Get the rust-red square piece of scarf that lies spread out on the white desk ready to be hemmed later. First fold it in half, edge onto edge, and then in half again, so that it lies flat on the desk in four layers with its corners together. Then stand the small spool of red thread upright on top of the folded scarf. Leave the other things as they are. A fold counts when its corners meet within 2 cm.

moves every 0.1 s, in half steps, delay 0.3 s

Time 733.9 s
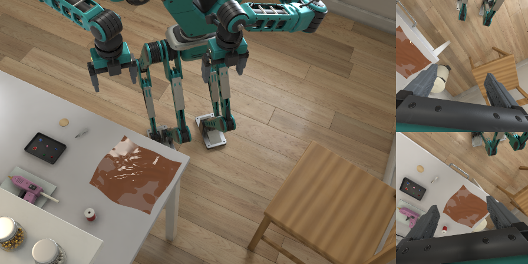C557 R455733434500600500594500533094e401683484 L530728443500600500595500533094e590699478

hold
R498500499
R492504497500504500500
R482508494498508499500
R470514493500512497500
R464524491500514497500e479544512
R464534489500516497500e480552510
R467542488501516496500e482568504
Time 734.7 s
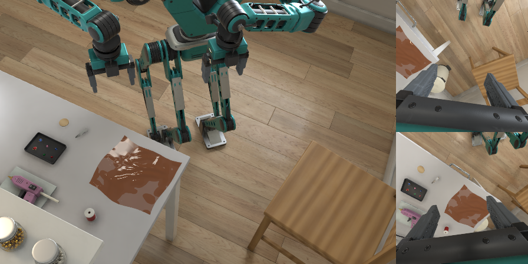C557 R453733434500600499595500530094e399685485 L530728443500600500595500533094e590699478

R475550487501516496500e487576498
R488554486502512497500e496578485
R503556485504508498500e505584476
R517556483e515578466
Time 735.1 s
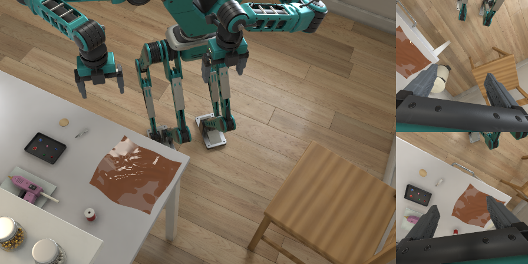C557 R445740431503600499598497519094e395698486 L530728443500600500595500533094e590699478

R530552479502502501500e523568462
R541540478500498503500e530562455
R545532478501496506500e537552453
R544524480498494506500e536538457
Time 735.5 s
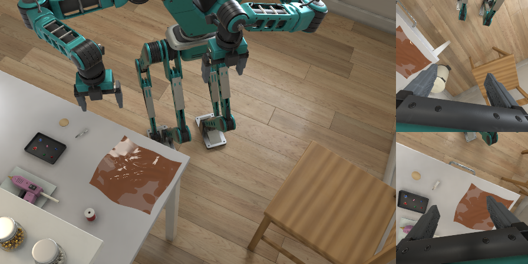C557 R445753428506600501599494512094e396715482 L530728443500600500595500533094e590699478

R540516482496494505500e530524465
R532510486496494505500e525516472
R520506492e515508483
R510502497
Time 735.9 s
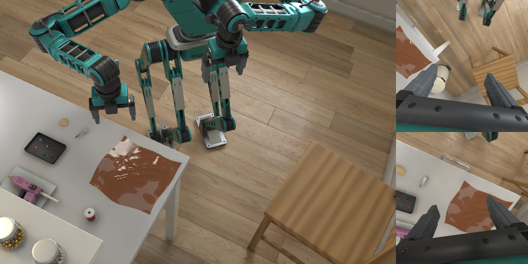C557 R456761423502600501599498515094e405728470 L530728443500600500595500533094e590699478

R503500500500500500500
hold
hold
R504500491500504500460 L495504494497518500460e500486503
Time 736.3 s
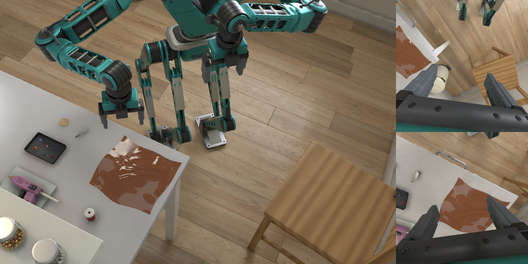C557 R459762421500600500598500517094e407729467 L530728443500600500595500533094e590699478

R507500480499506502460e511500488 L489510487493538503460e507472507
R508500479497508500460e509494487 L485514479488554503460e506480505
R508500479497508500460e509494487 L483518475486568502460e502498501
R509502474497508500460e512496484 L482520474484574501460e498510496
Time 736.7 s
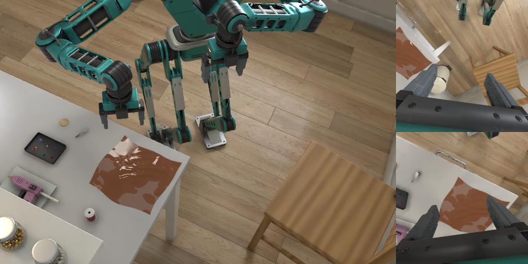C557 R460762420500600500599500515093e409730466 L529729442500600499597501523087e590696479

R509500470497510500460e513492482 L480520473483574500460e498514496
R512500467496514502460e517490480 L480520473482574497465e497514498
R514500463496514502467e522494476 L480520473481572496500
R515500462496514502500e524498478 L480520473480572493500
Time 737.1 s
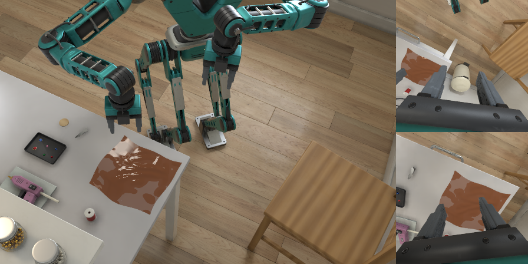C557 R462762414499600498600501509057e411728462 L525733437495599489596502472051e590697478

R514498461494514501500e522498479 L480518476479572492500
R513500462496514499500e522496479 L479518475477572491500e496524495
R513500462497514500500e522492479 L480518473477572488500
R514500461496514502500e525492479 L480518473476572485500
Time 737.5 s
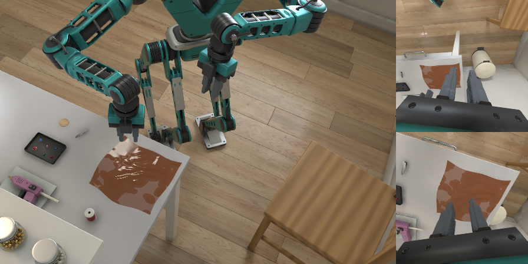C557 R465762406497600496600503498021e416727457 L521737431490597479567491426020e589700478

R514500461494514501500 L482518474475570484500
R515500462494514501500 L482518474476568482500
R515500462496514499500 L479518475474568481500
R514500461496514499500 L479520475471568479500
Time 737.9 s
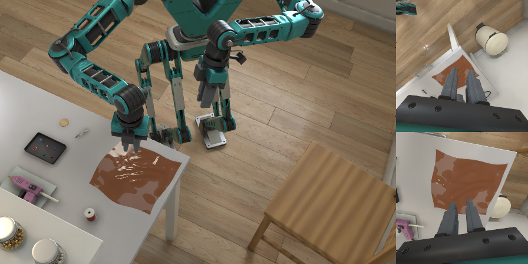C557 R468761397496600493599503487020e422726452 L516742425485594469517471406020e588704477

R513500462494516501500 L480518476470568476500
R514498461494516501500 L482518474472566475500
R514500461494514501500 L480518473472564475500
R514500461496514499500 L480518473468564472500e496502499
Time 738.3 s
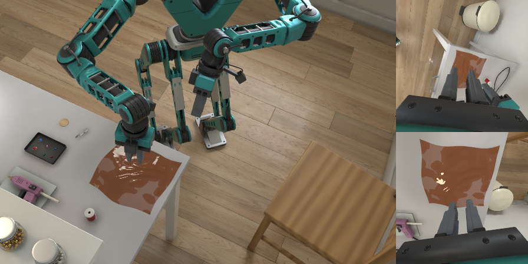C557 R471762389495599491597503476020e429726448 L512746419480589459463454419020e587706477

R514500461496514499500 L480516476467562471500e497494500
R515500462494512501500 L480516476468560469500
R514500463494512501500 L482516474466560468500
R512498467496512499500 L480516473465560467500
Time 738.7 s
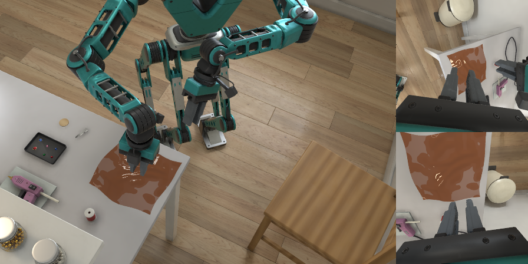C557 R474761380494599488594502465020e437724444 L508750414475583450422452459020e585706476

R509500470496510499500 L480518476466556465500
R509500474 L479518475465554463500
R508500479 L478518472465552463500
R508500481500502500500 L477522471474538474500
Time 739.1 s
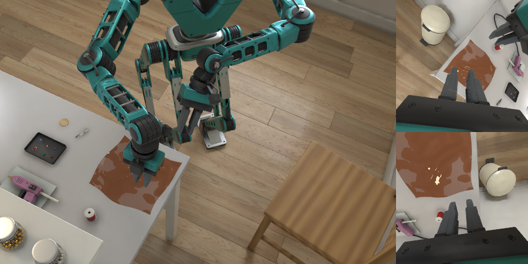C557 R477761372492599486590501456020e444723441 L503754408470576442405471510020e583707476

R507500483 L478522472485520487500
L487514483
R500500497
L500500500500500500500
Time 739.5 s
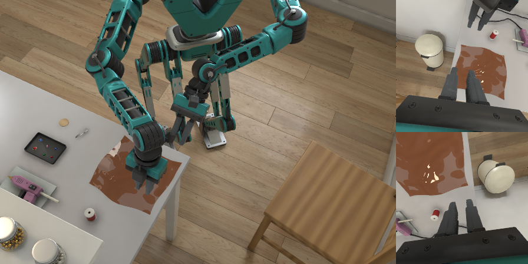C557 R479762367492599485589500455020e450721440 L498758402467570436410498544020e577709475

hold
hold
L500502500
R500508500e499512502 L500510500e500504500
R500524500e500526500 L500524500e500518500
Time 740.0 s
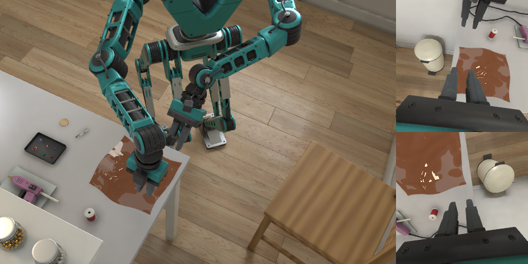C557 R479761367492599485589500455020e451721440 L497759400467569436411500546020e576709475

R500538500e500540500 L500538500e500536500
R501548498e499548502 L500548500e500548500
R500556500e499552502 L500556500e500554500
R500554500e499550502 L500552500e500550500
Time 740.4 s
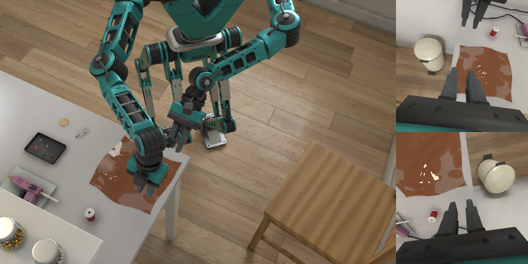C557 R479766367492599485589500454020e451726440 L497765400467569436411500546020e576714475

R500548500e499546502 L500546500e500546500
R500542500e499542502 L500542500e500542500
R501538498e499540502 L500540500e500540500
R500530500e500536500 L500530500e500536500
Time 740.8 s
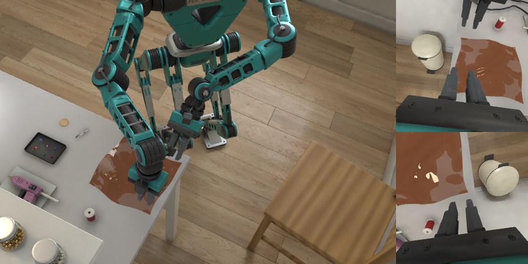C557 R479778367492599485589500455020e451737440 L497776400467569436411500546020e576725475

R500514500e500522500 L500514500
hold
hold
hold
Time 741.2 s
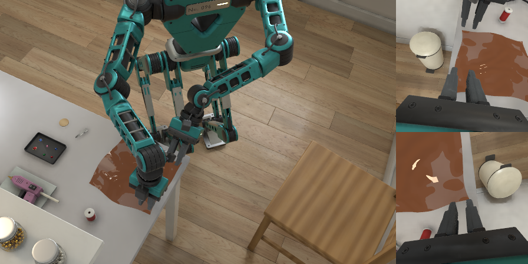C557 R479785367492599485589500455020e451743440 L497783400467569436411500546020e576731475

hold
R502518501 L502516501
R502534501497502500500 L502530501
R503538500 L502536501
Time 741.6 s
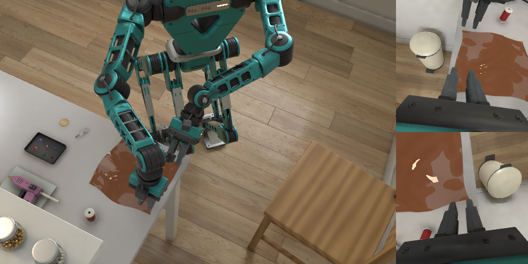C557 R479784367492599485589500455020e451744440 L497782400467569436411500546020e576732475

R500530500500500500500 L502532501
R500522500 L500526500
R500516500 L500518500
hold
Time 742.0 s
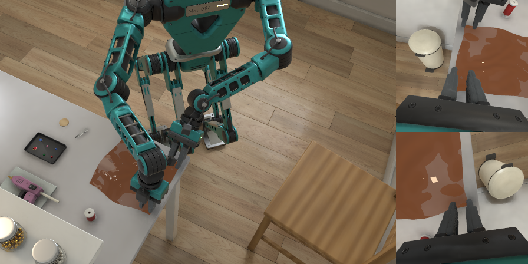C557 R479791367492598484589500454020e450747440 L497789401467569436411500546020e576735475

hold
hold
R500504500500500500493 L500504500501500498493
hold
L500504500501500498493
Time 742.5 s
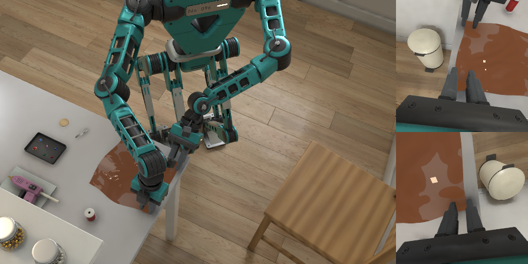C557 R479793367492598484589500454020e450748440 L497791401467569436411500546020e576737475

R498504499500500500495 L501504498500500500495
L501504498500500500497
R500504500500500500497 L501504498501498498497
hold
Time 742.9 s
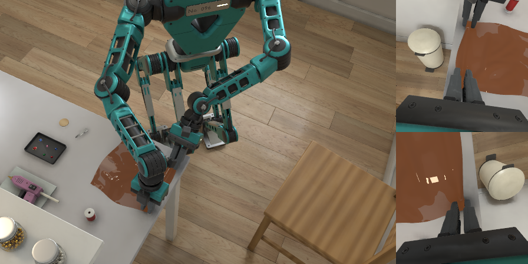C557 R479793367492598484589500454008e450748440 L497791401467569436411500546007e576737475

L500504500502500501497
hold
hold
R500500500 L503500500501500498500
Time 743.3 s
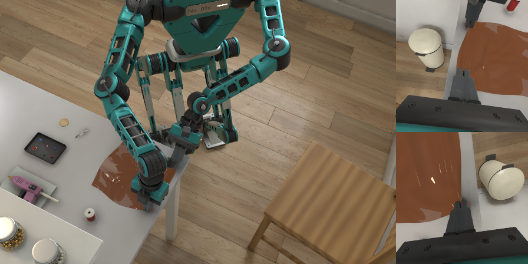C557 R480793367492598484589500454001e450748440 L497791400467569436411500546001e576737475

R502492497 L504492498
R509478494 L509478494
R516464492 L516462492
R523454489 L523454489
R527448487 L527450487
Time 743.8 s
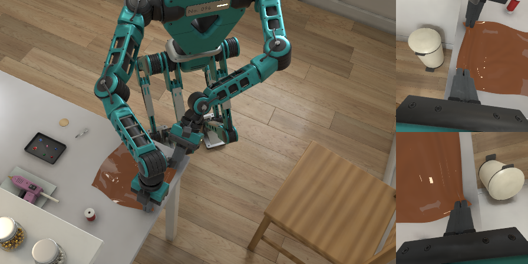C557 R480792366492598484589500454001e451747440 L498790400467570436411500546001e576736475

R527448487 L527448487
R527454487 L527454487
R523464489 L521462488
R516474492 L516476492
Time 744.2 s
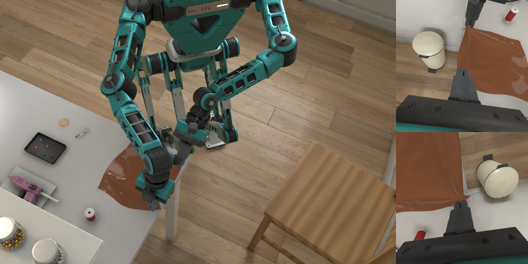C557 R485781364492598484589500454001e460739438 L503780398467570436411500546001e581730475

R508486496 L508486496
hold
hold
hold
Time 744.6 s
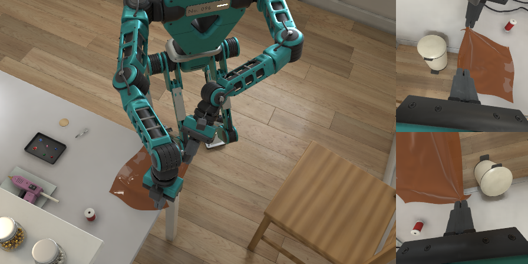C557 R489775362492598484589500454001e466734438 L507773396467570436411500546001e583728476

hold
hold
hold
hold
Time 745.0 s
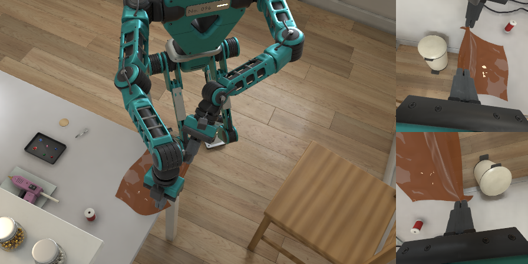C557 R489774362492598484589500454001e467734438 L508772395467570436411500546001e583728476

R493500503 L492500504
R485500507 L485500507e488488499
R476502512 L477502511e484488498
R471504516 L472504515e484498498
R467506518 L468506517
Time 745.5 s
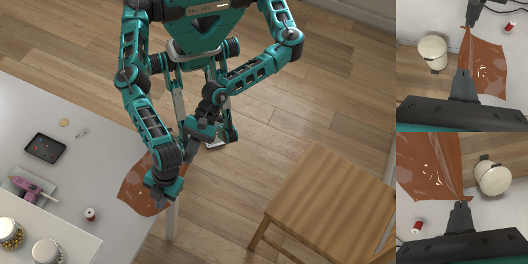C557 R488774362492598484589500454001e464735438 L506772396467570436411500546001e582727476

R464510519 L464508519
R462514519 L464512519500498500500
R463516520 L464518519
R463520520 L464522519
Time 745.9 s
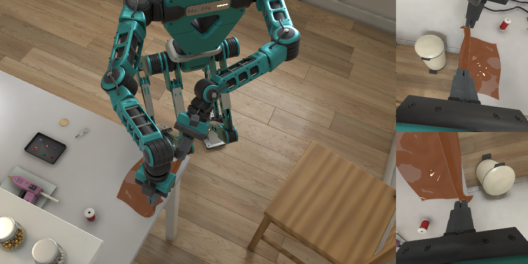C557 R483775365492598484589500454001e455738438 L501773399467570436411500546001e579726476

R464524519 L466524517
R467526518 L469524515
R471526516500498500500 L471524516
R473524513 L475524514
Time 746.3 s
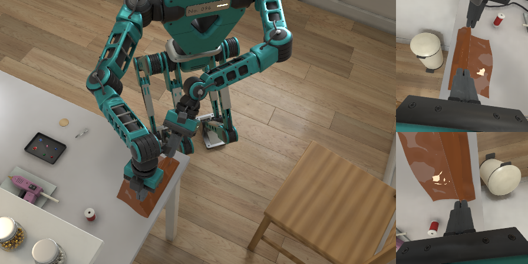C557 R474779370492598484589500454001e442743442 L492777403468570436411500545001e572729475

R476522512 L476524512
R479520512503500500500 L480520510
R483516510 L483516510
R488512506e491514509 L488512506
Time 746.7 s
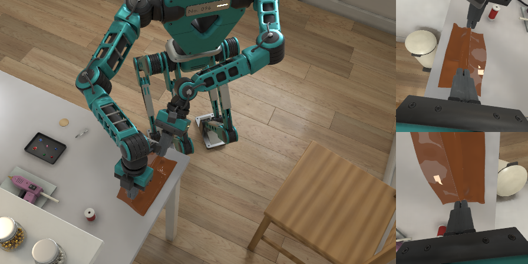C557 R467785374492598483589500455001e434747445 L486783406468570436411500545001e567731475

R492508504 L492508504
hold
hold
hold
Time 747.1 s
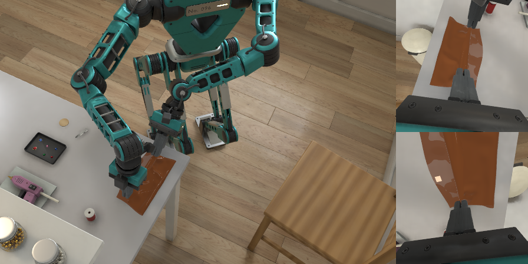C557 R464788375492598484589500455001e432749447 L483786408468570436411500545001e565733475

hold
hold
R500500500500500500533 L500500500500500500533
hold
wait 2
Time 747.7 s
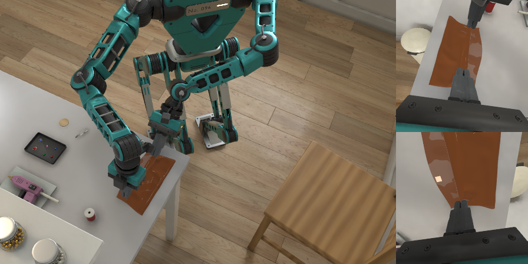C557 R464788376492598485589500455001e432749447 L482786408468570436411500545001e565733475

hold
hold
hold
hold
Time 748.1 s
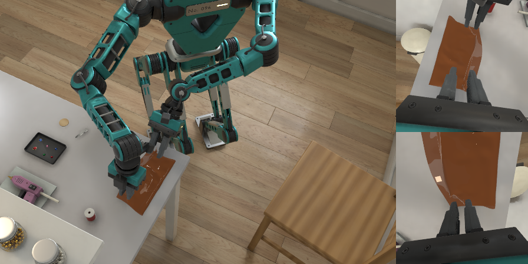C557 R464788376492598485589500455020e432749447 L482786408468570436411500545028e565733475

R500494500 L500492500
R500484500 L499476502
R501472506498506499500 L503452510
R503466512500518497500 L510428527
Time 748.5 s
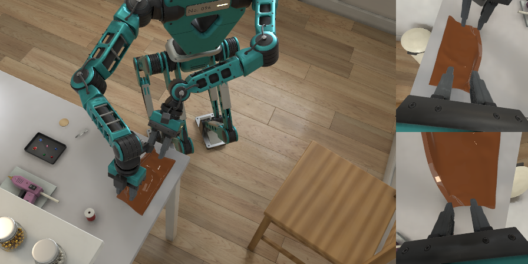C557 R463788376492598485589500455034e432749447 L482786408468570436411500545034e565733475

R507470517502532497500 L527420542
R514484522502544497500 L547432551503500500500
R517496527502548494500 L567456554504500498500
R516498529502550494500 L583480553507500497500
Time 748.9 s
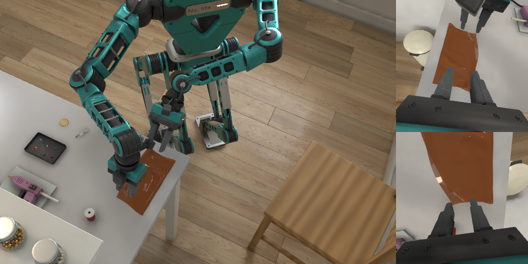C557 R464782377492599485585499447034e432747446 L484774413468570436411500545034e571724475

R517498527502552494500e496496502 L591496551508500496500e587474523
R518500526502550494500e492484501 L593500550509498494500e588478529
R516498526502550494500e490486503 L593500550509500494500e587486533
R517500527503550492500e492488501 L594500551508500496500
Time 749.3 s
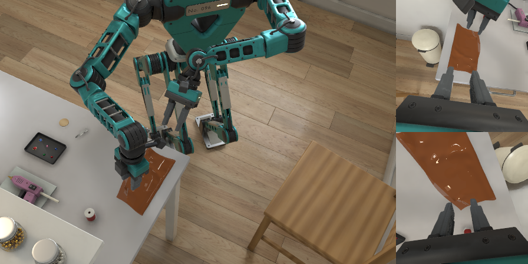C557 R467780382491599489563497423034e432748447 L497765423469572438411500545034e585719478

R519504528503550492500e489492505 L596500552510500497500
R517504527502552494500e492498504 L594500551511500495500
R517506527504552495500e492494504 L593500550509500494500
R517508527504550495500e492496504 L594500551508500496500
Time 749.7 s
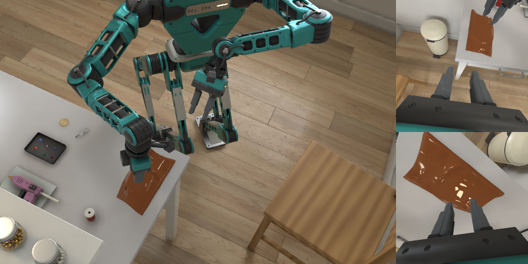C557 R472781389493600494524496403034e429745447 L520765435471576442411500545034e609714488

R518506526502550494500 L594500551508500496500
R518506526503550492500 L594500551509500494500
R515506523502546494500 L594500551511500495500
R513504519501536496500 L594500551510500497500
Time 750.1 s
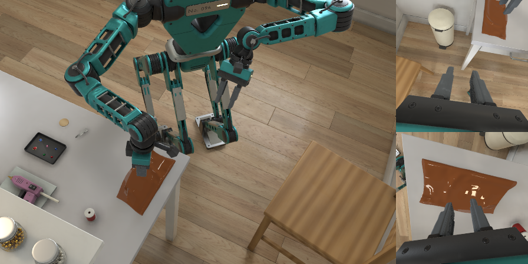C557 R475782394495600497490497401034e428744448 L538764445473580446411500545034e622714498

R509504511500522497500 L596500552508500496500
R502502504501508498500 L594498551509500494500
R500500500 L594498551509500494500e534516606
L594500551508500496500
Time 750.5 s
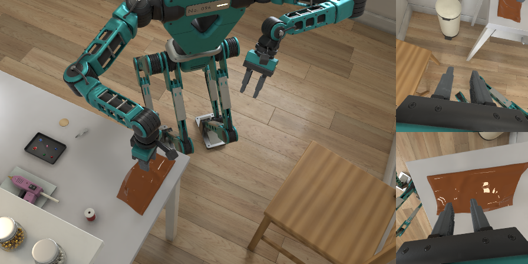C557 R479783400499600499456499410034e427746449 L561764458476584452411500545034e640718523

L583500545508500496500
L566500535507500497500
L541500522506500499500
L517502510
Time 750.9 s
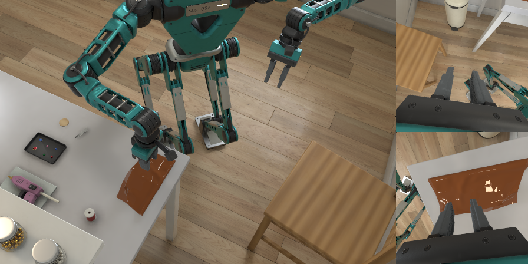C557 R479783400500600500454500411034e427746449 L582763469478587456411500545034e646723546

hold
hold
hold
R495500486499518502472
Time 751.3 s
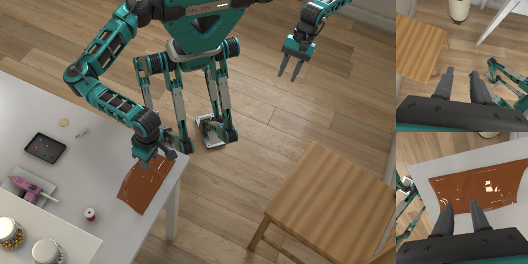C557 R479783400500600500454500411034e427746449 L589763473479589459411500545034e647725552

R490500473498538503500
R484500464496550505500
R482502460495556506500
R482502457495558506500
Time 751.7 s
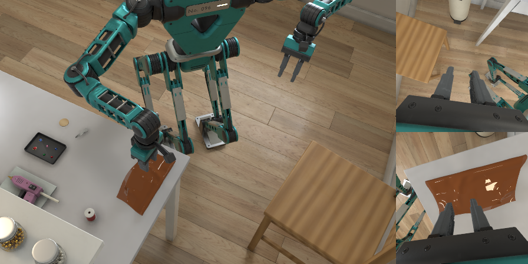C557 R478783398499600499446499416029e427746449 L589763473479589459411500545034e647725552

R482502457495558506500
R483502458496560505500
R483508458496558505500
R486524468495544504500
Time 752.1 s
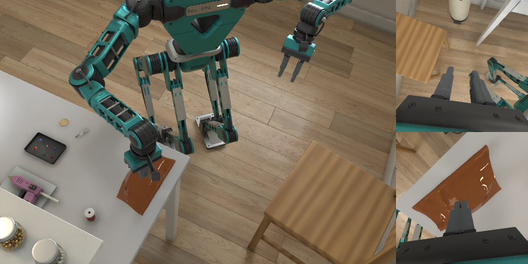C557 R474783388493600498413493451002e433745445 L589763473479589459411500545034e647725552

R491538479495528504500
R495538489498514503500
R501532496
R500524500500500500500
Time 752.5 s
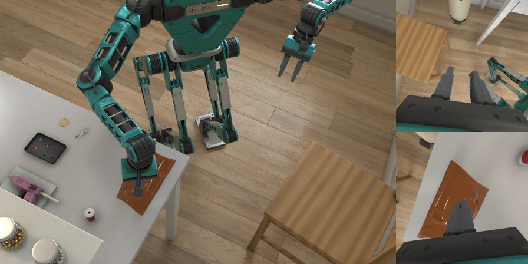C557 R471788381490599498402490483002e438746443 L589763473479589459411500545034e647725552

R500516500
hold
hold
hold
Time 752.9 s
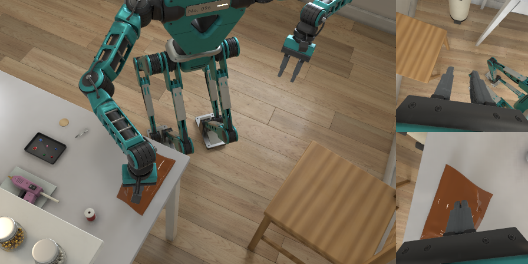C557 R471793380489599498402489485002e439748444 L589763473479589459411500545034e647725552

R491504499500500500539
R484504498
R481502499
R481504499501500498500
R486504499502500494500
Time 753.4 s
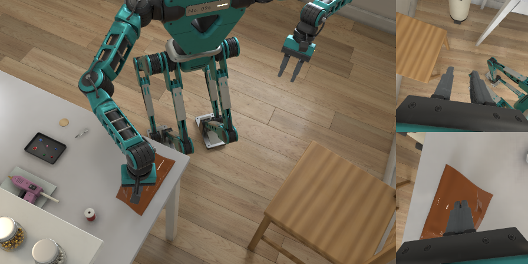C557 R469793380490599498402489486011e438748444 L589763473479589459411500545034e647725552

R490506500501500491500
R494506498501500488500
R497506500502500487500
hold
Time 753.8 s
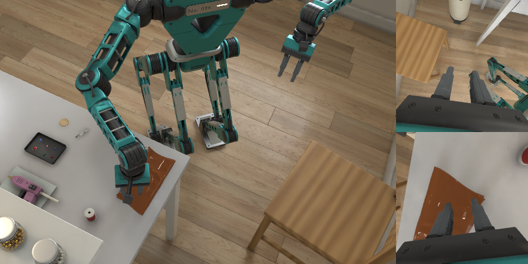C557 R466793380494600499401494486041e435748445 L589763473479589459411500545034e647725552

hold
R498504499500498500500
hold
hold
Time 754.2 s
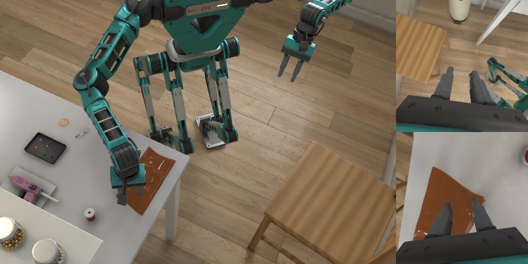C557 R466794380500600499401500486041e434748446 L589763473479589459411500545034e647725552

hold
R500498500
R500490500
R502476504500496500500
R506466509500488500500
R512472524500470500500
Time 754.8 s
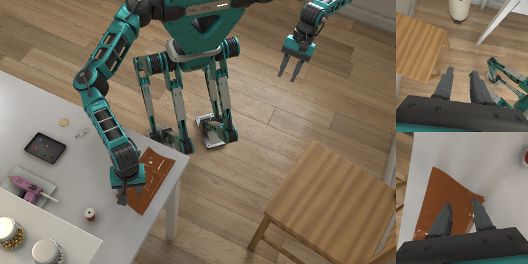C557 R466793379500600500401500485041e434748445 L589763473479589459411500545034e647725552

R522484538500450500500
R526494546500440500500
R528500547502438501500
R528502547503440500500
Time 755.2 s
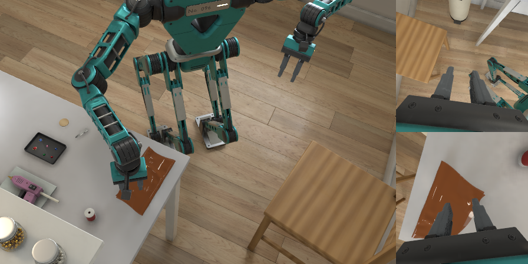C557 R467788382500600499403499474041e432746446 L589763473479589459411500545034e647725552

R526502546501440498500
R524510545500444500500
R522518538500450500500
R514524522501468498500
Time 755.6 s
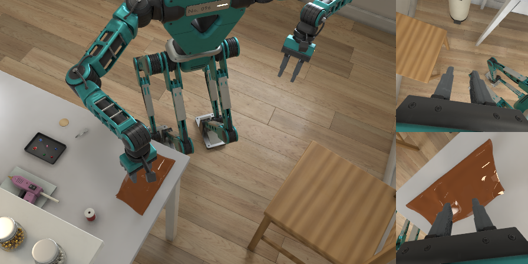C557 R474787394500600500429500429041e427747449 L589763473479589459411500545034e647725552

R504528508
R502524501500498500500
R500516500
R500508500
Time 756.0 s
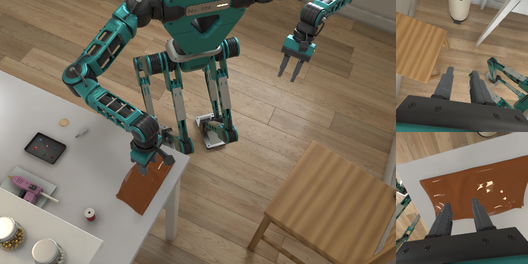C557 R478791400500600499454500411041e425749451 L589763473479589459411500545034e647725552

hold
R501506506 L501500498
R503506512
R508508523
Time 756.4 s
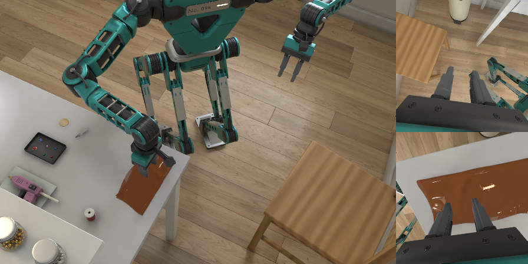C557 R478794400500600499455499411041e425750451 L589763473479589459411500545034e647725552

R509508531
R512508538
R512508541
R511508540
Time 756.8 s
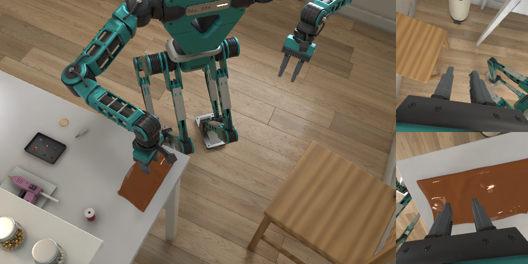C557 R479794405500600499455499411041e423750452 L589763473479589459411500545034e647725552

R510508534
R507508525
R504508515
hold
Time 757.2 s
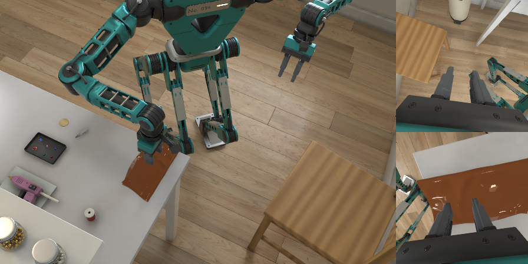C557 R482794413500600499455499411040e421751454 L589763473479589459411500545034e647725552

hold
hold
R500494503495502504500
R502480504490502507500
R505466506480500510500
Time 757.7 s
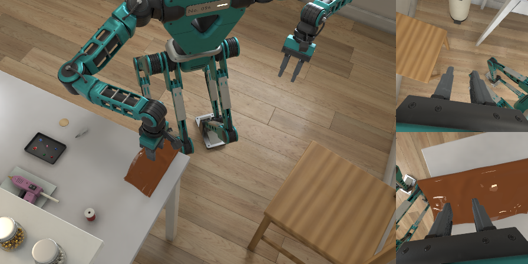C557 R483794415500600499455499411041e421751454 L589763473479589459411500545034e647725552

R509464511473500513500
R511474515469500515500
R514482515468500517500e514488488
R513486517470500518500e516480485
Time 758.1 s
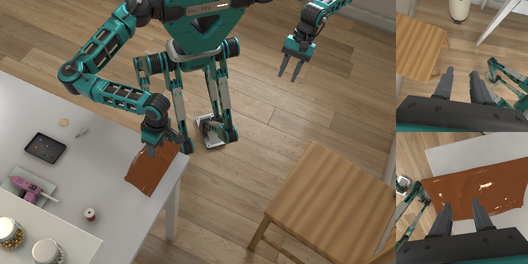C557 R483790416496600491455490411041e421749453 L589763473479589459411500545034e647725552

R513486517470500518500e520478482
R513488517469500515500e526478482
R514492518469500515500e530482479
R513496519468500517500e541486478
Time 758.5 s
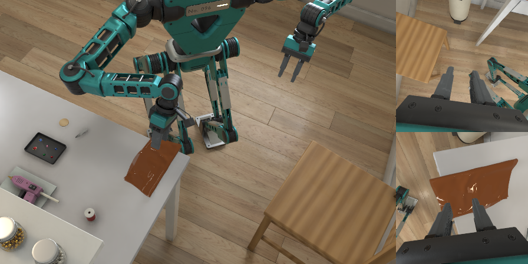C557 R486785419483593468458464417041e424746451 L589763473479589459411500545034e647725552

R516500519468500517500e549474474
R518506520469500515500e561448470
R515508521471500516500e575430471 Le500502500
R513512519470500518500e596426473
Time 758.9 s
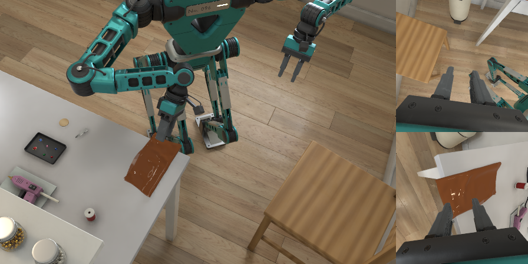C557 R489783423473580447464440429041e430742446 L589763473479589459411500545034e647725552

R512518518471502516500e613430480
R508528513472502515500e614454489
R502536504475502514500e604482496
R492536487483500510500e566490501
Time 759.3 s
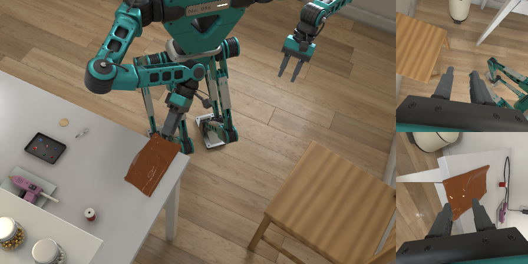C557 R493785428463558428474419448041e454725439 L589763473479589459411500545034e647725552

R484528471490500503500e529484504
R484518471
R490508480
R495504489
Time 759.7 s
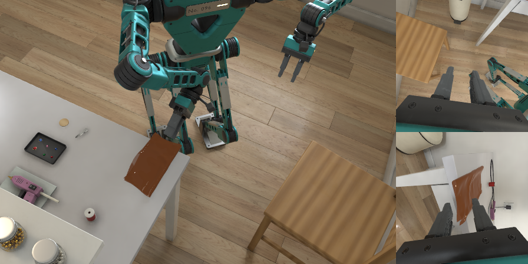C557 R492792427459542419481409462041e469721439 L589763473479589459411500545034e647725552

hold
R500500500
hold
R500500500500500500495
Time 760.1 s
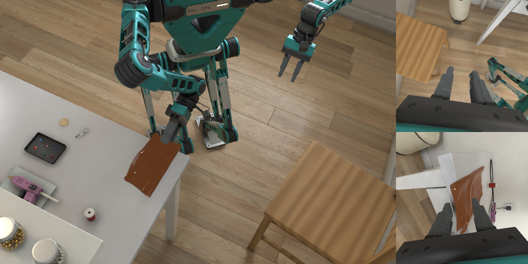C557 R490794423459542419480409463041e468721439 L589763473479589459411500545034e647725552

hold
hold
R500500500500500500495
hold
R500500500500500500495
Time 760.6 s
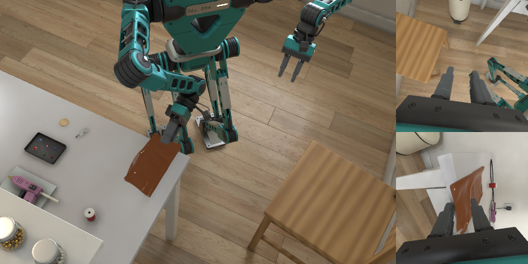C557 R490794423459542419480409463036e468721439 L589763473479589459411500545034e647725552

hold
R500500500500500500495
hold
R500500500500500500495
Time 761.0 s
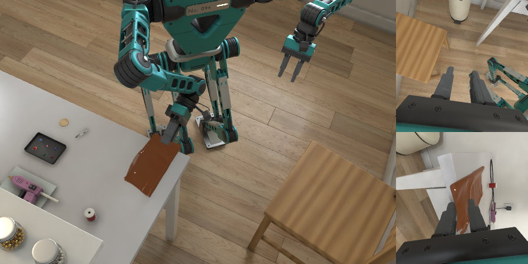C557 R490794423459542419480409463026e468721439 L589763473479589459411500545034e647725552

hold
R500500500500500500495
hold
R500500500500500500497
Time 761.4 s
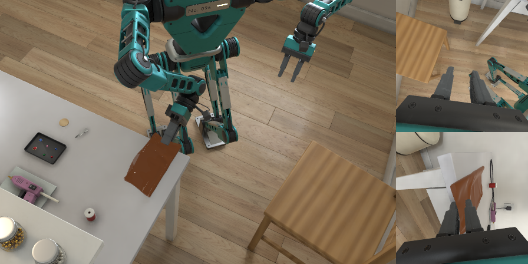C557 R490794423459542419480409463016e468721439 L589763473479589459411500545034e647725552

hold
R500500500500500500497
hold
hold
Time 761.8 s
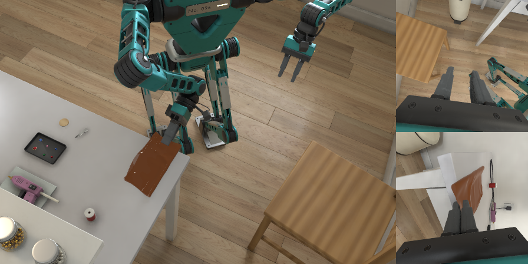C557 R490794423459542419480409463005e468721439 L589763473479589459411500545034e647725552

hold
R499498502
R500490500503500500505
R498476496510500497500
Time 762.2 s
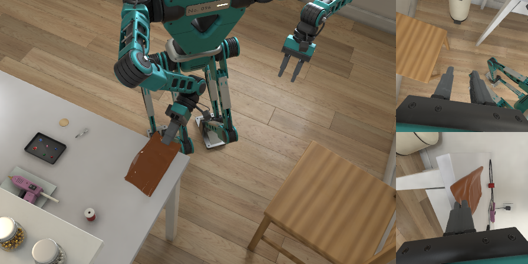C557 R490793423458541419481409464002e468720439 L589763473479589459411500545034e647725552

R496464492515500493500
R492458487523500489500
R490456480529500484500
R488458476532500483500
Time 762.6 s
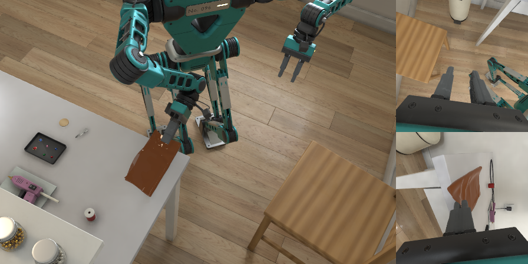C557 R490790422459546421479411459002e465717439 L589763473479589459411500545034e647725552

R488464476532500483500
R489470475532500483500e416496531
R487474473532500483500e424514527
R486482475532500483500e439518523
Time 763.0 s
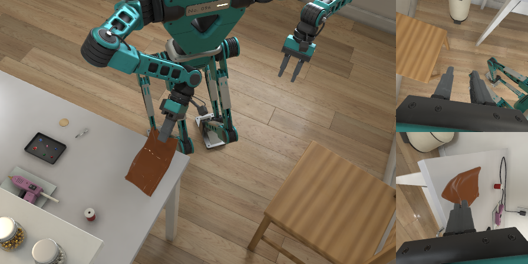C557 R487780418467569436469427439002e442706447 L589763473479589459411500545034e647725552

R489486477532500483500
R491490481529500484500
R493494485522500486500
R496498492513498492500
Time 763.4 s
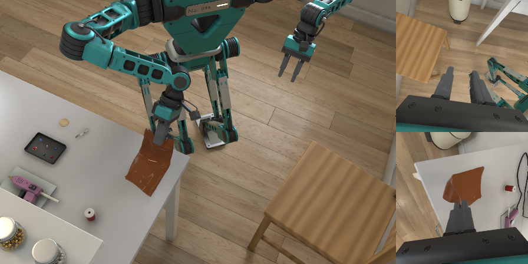C557 R485775412476586455461449423002e428709452 L589763473479589459411500545034e647725552

hold
R500500500
hold
hold
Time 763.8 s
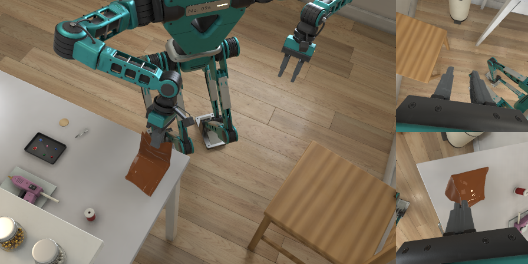C557 R484774410483592465458461418002e425710453 L589763473479589459411500545034e647725552

hold
R496498492508500496500
R492496484519502491500
R486498475527502487500
R483498468531502485500
R481502464530502482500
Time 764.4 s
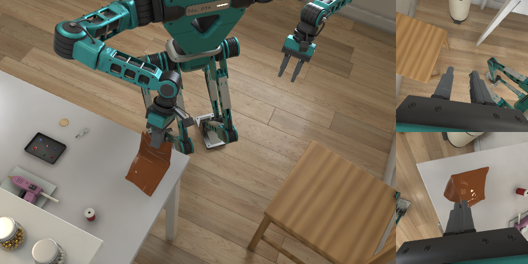C557 R483774409484593467458463417002e424711453 L589763473479589459411500545034e647725552

R481508464530502482500
R482514467532502483500
R484520471532502483500
R484528474530502482500
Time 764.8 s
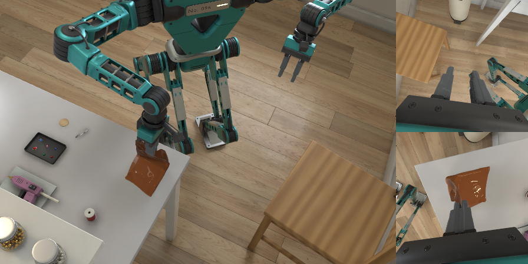C557 R480774403494599489454487412002e424713453 L589763473479589459411500545034e647725552

R485532477530504482500
R488534482529504484500
R491536486526502484500
R494532491522502486500
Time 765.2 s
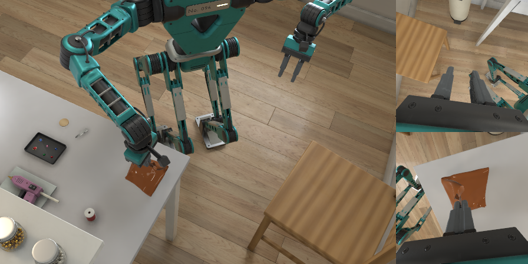C557 R476779396509598516452519414002e431721447 L589763473479589459411500545034e647725552

R496528495518502488500
R498520499512500494500
R500514500507500497500
hold
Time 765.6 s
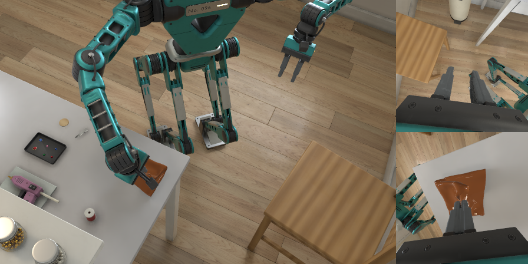C557 R474786393520592533454539420002e437727443 L589763473479589459411500545034e647725552

hold
hold
R498500499
hold
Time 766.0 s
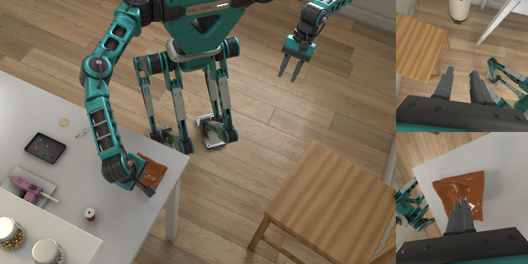C557 R474789393523589539455545423002e441730442 L589763473479589459411500545034e647725552

hold
hold
R501500498
R501500496500502500500
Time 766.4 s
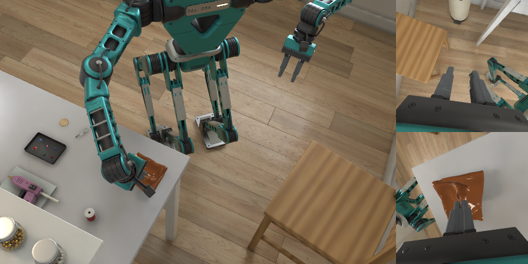C557 R474789393523589539455545423002e441730442 L589763473479589459411500545034e647725552

R501500496500504500500
R501500496500504500500
hold
hold
hold
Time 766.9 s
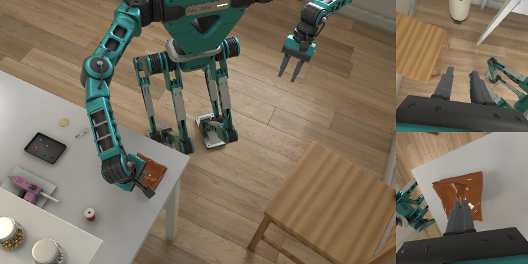C557 R474789392523589538454545424002e441730441 L589763473479589459411500545034e647725552

R498500499
hold
hold
R500500500500500500534
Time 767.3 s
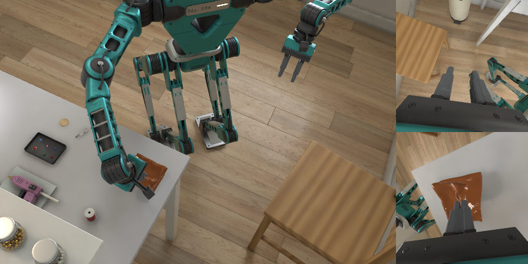C557 R474789392524589538453545424002e442730441 L589763473479589459411500545034e647725552

hold
hold
hold
hold
hold
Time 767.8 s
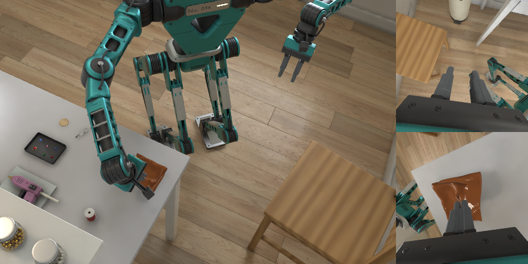C557 R474789392524589538453545424007e442730441 L589763473479589459411500545034e647725552

hold
hold
hold
R498498496
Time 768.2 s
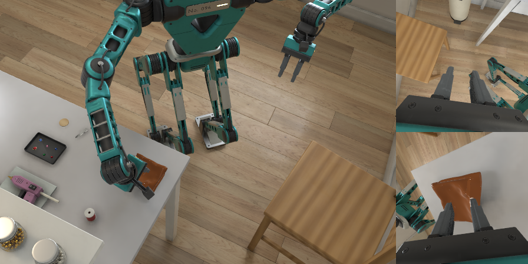C557 R474789392524589538453545424036e442730441 L589763473479589459411500545034e647725552

R496494492
R493486485495500504500
R493478483490500507500
R492470484484500508500
R492468487482500512500
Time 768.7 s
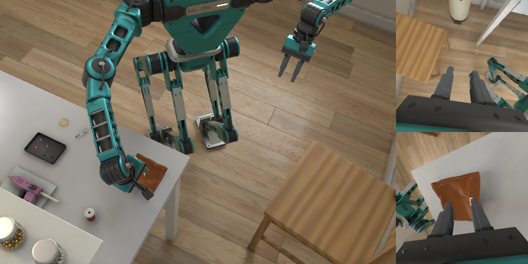C557 R473788391524589538453545424036e443730441 L589763473479589459411500545034e647725552

R494466491481500513500
R497470493483500510500
R498484496489500505500
hold
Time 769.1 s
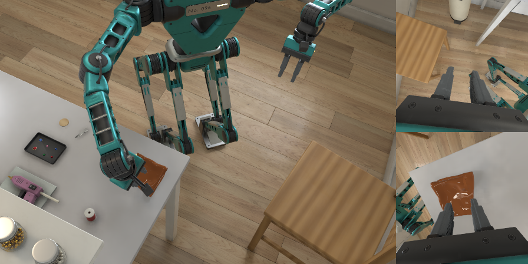C557 R471781387516595526450531419036e439724443 L589763473479589459411500545034e647725552

hold
hold
hold
hold
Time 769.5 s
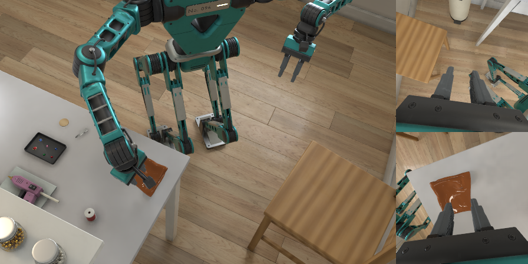C557 R471778386513597520449524417036e437722444 L589763473479589459411500545034e647725552

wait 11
R488496489494508501519
R475494477490516500500e487490508
R465494467487522498500
R459492461482528497500
R456492458480530498500
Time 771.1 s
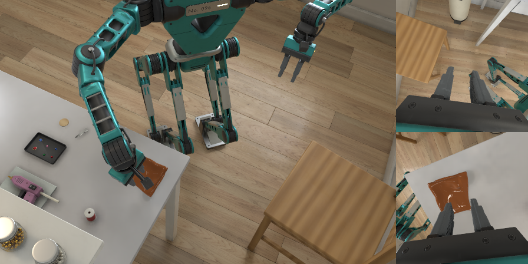C557 R468778384514598516444521420039e436721445 L589763473479589459411500545034e647725552

R455492460480528498500
R453494459480528498500
R454496457480530498500
R454500457480530498500
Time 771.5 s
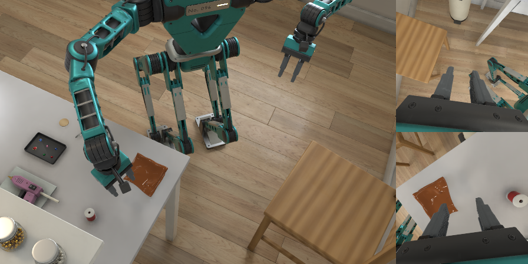C557 R459776375517598498429511431055e430721447 L589763473479589459411500545034e647725552

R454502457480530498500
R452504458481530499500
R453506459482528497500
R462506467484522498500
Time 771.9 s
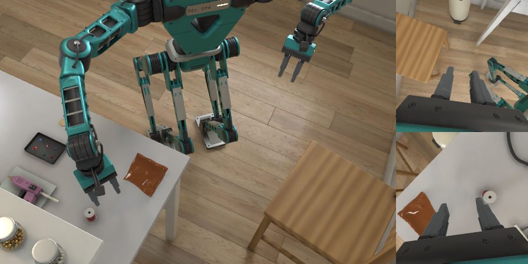C557 R450776367517597481416505446055e427721449 L589763473479589459411500545034e647725552

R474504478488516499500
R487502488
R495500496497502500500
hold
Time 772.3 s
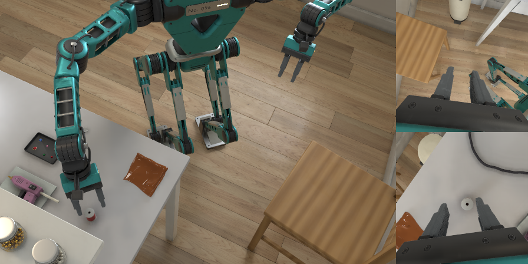C557 R441777359514593467407500462055e424723450 L589763473479589459411500545034e647725552

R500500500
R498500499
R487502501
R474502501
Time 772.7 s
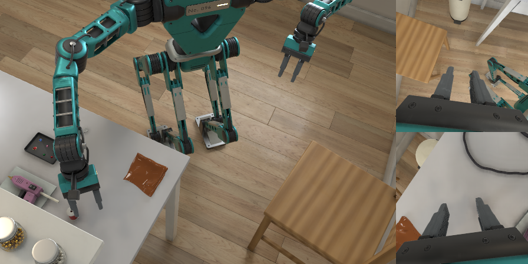C557 R440777358513592464407500464055e423723451 L589763473479589459411500545034e647725552

R462504502
R454506502
R456516503
R464528501
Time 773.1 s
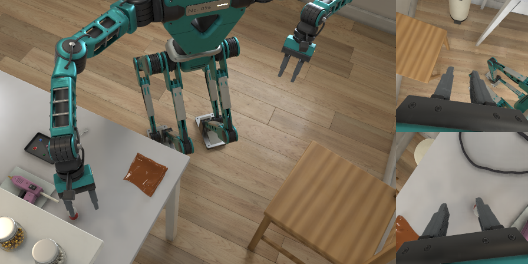C557 R435777358513593464407500464055e422724451 L589763473479589459411500545034e647725552

R480540500
R493546500
R500538500
R501526498
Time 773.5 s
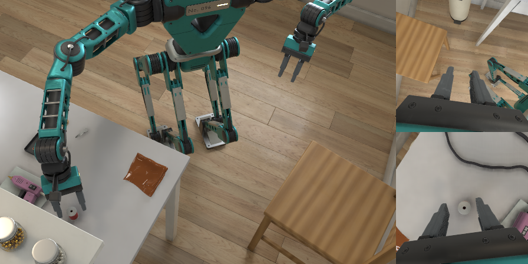C557 R427782359513593465407500464055e421726452 L589763473479589459411500545034e647725552

R501512498
R500504500
hold
hold
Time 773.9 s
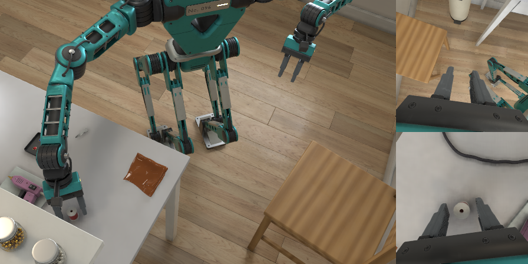C557 R427789358513593465407500464055e422730451 L589763473479589459411500545034e647725552

R500500500500500500497
R500500500500500500497
R500500500500500500497
R500500500500500500497
R500500500500500500497
R500500500500500500497
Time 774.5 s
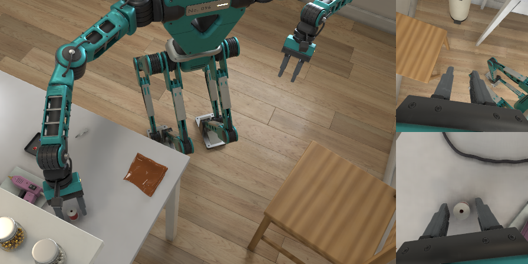C557 R427790358513593464407500464052e422730451 L589763473479589459411500545034e647725552

R500500500500500500497
R500500500500500500497
R500500500500500500497
R500500500500500500497
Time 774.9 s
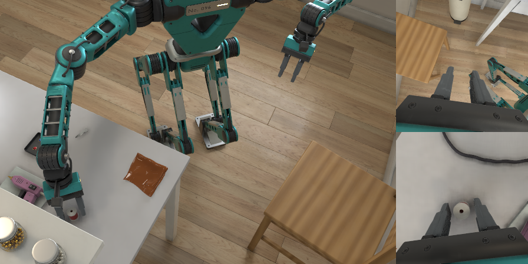C557 R427790358513593464407500464046e422730451 L589763473479589459411500545034e647725552

R500500500500500500497
R500500500500500500497
R500500500500500500497
R500500500500500500497
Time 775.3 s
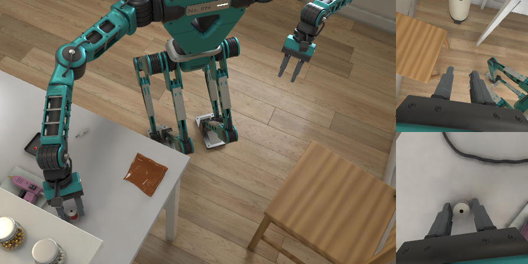C557 R427790358513593464407500464040e422730451 L589763473479589459411500545034e647725552

R500500500500500500497
R500500500500500500497
R500500500500500500497
R500500500500500500497
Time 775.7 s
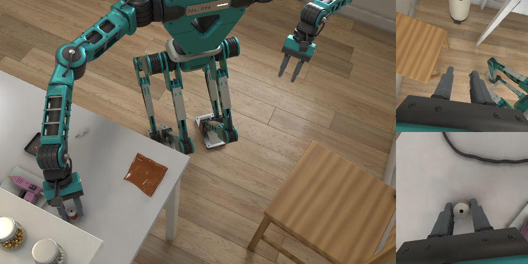C557 R427790358513593464407500464034e422730451 L589763473479589459411500545034e647725552

R500500500500500500497
R500500500500500500497
R500500500500500500497
hold
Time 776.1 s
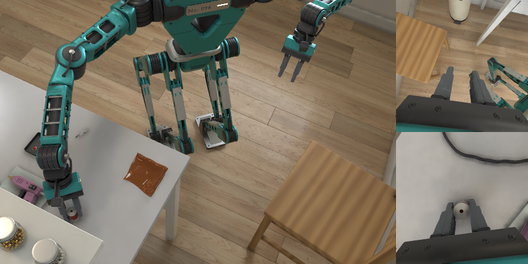C557 R427790358513593464407500464027e422730451 L589763473479589459411500545034e647725552

R500498500500500500497
R500484500500500500497
R503464502500500500497
R516442512500496500497e488466513
R531434525500490500497
R554454541500484500497
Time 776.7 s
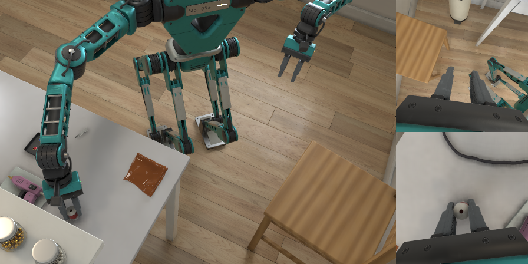C557 R427786359513592464407500464027e421728452 L589763473479589459411500545034e647725552

R572482554502480501497
R580496560503478500497
R582500561501476498497
R582502561500476500497
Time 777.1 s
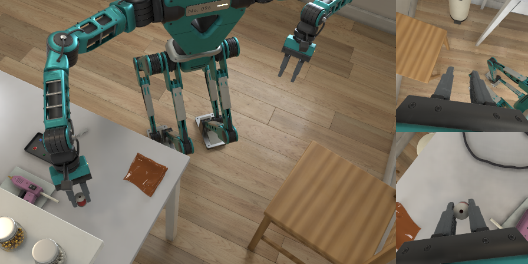C557 R439776367517593466411499454027e414723458 L589763473479589459411500545034e647725552

R582500561500476500497
R582500561501476498500e493492510
R582504561501476498497
R581512559501476498497
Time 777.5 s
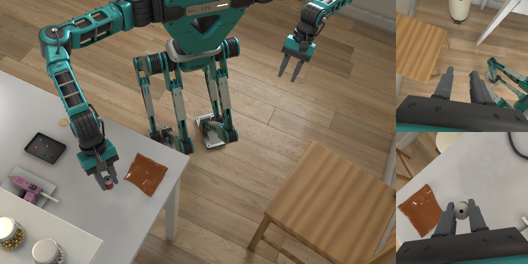C557 R454776379521593469420499441027e410723462 L589763473479589459411500545034e647725552

R570524553503480500500
R541534532500488500497
R513534509
R500524500501498498500
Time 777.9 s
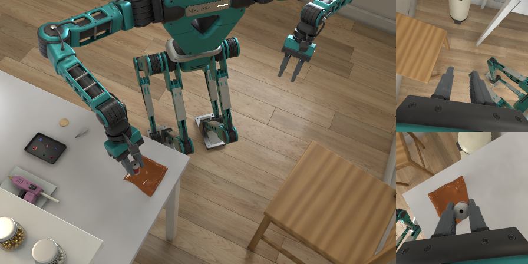C557 R474779394527593475433500426027e410722462 L589763473479589459411500545034e647725552

R498508499500500500497
R500500500500500500497
hold
hold
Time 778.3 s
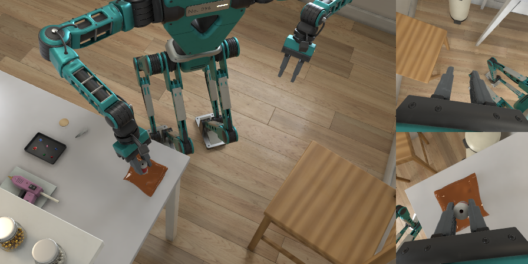C557 R475784395528593475434499425027e410723462 L589763473479589459411500545034e647725552

R500510500
R500518500
R500522500
R500520500
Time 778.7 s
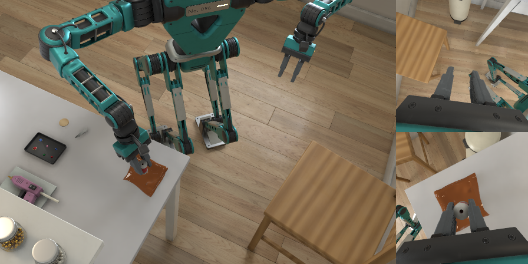C557 R475784395528593475434500425027e410723462 L589763473479589459411500545034e647725552

R500514500
R500508500
R500504500500500500497
R500502500500500500497
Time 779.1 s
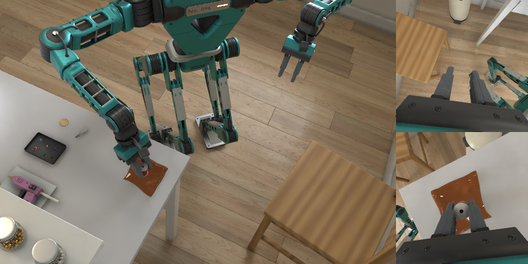C557 R475789395528593475434500425027e410725461 L589763473479589459411500545034e647725552

hold
R500500500
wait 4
R500500500500500500523
hold
hold
hold
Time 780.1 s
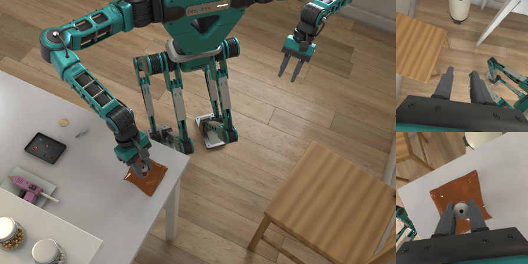C557 R475789395528593475434500425027e410725461 L589763473479589459411500545034e647725552

hold
hold
R500494500
R500480500
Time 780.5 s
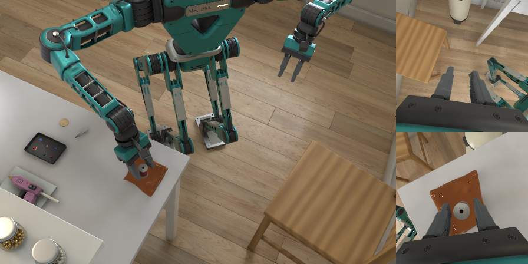C557 R475789395528593475434500425050e410725461 L589763473479589459411500545034e647725552

R499458502
R498434506
R492424519e486480519
R483430537
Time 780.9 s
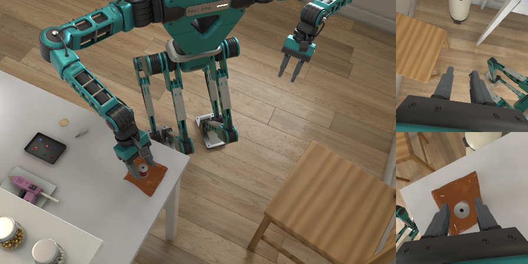C557 R475784395528593475434500425050e410724462 L589763473479589459411500545034e647725552

R475438551
R471444558
R474452553
R480464542
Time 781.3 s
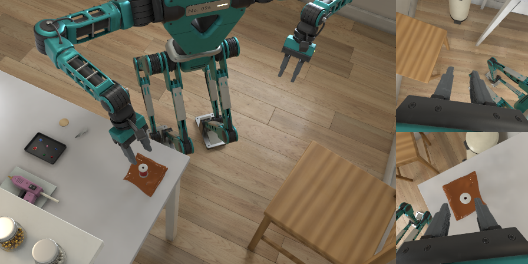C557 R472769402528593475434499425050e405722469 L589763473479589459411500545034e647725552

R488480526
R495492511
R499498502
hold
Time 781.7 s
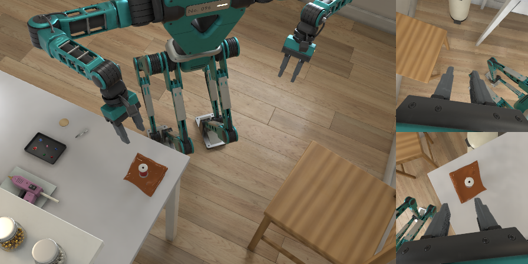C557 R467761412528592475434499425050e400725475 L589763473479589459411500545034e647725552

hold
hold
hold
hold
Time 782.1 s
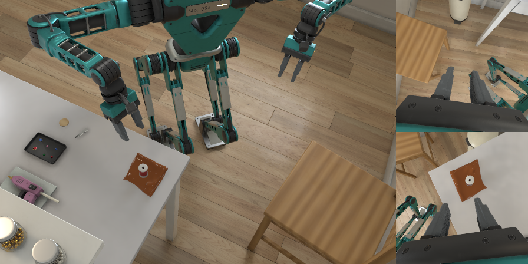C557 R467760412528593475434500425050e400725475 L589763473479589459411500545034e647725552

hold
hold
hold
hold
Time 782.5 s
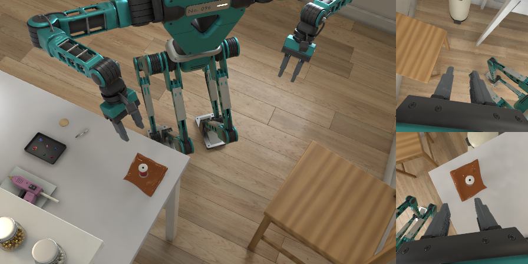C557 R467760412528593475434500425050e400725475 L589763473479589459411500545034e647725552

hold
hold
hold
hold
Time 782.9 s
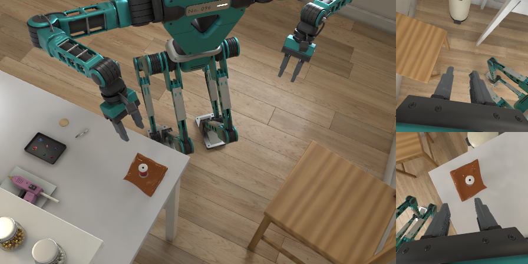C557 R467760412528593475434500425050e400725475 L589763473479589459411500545034e647725552

done
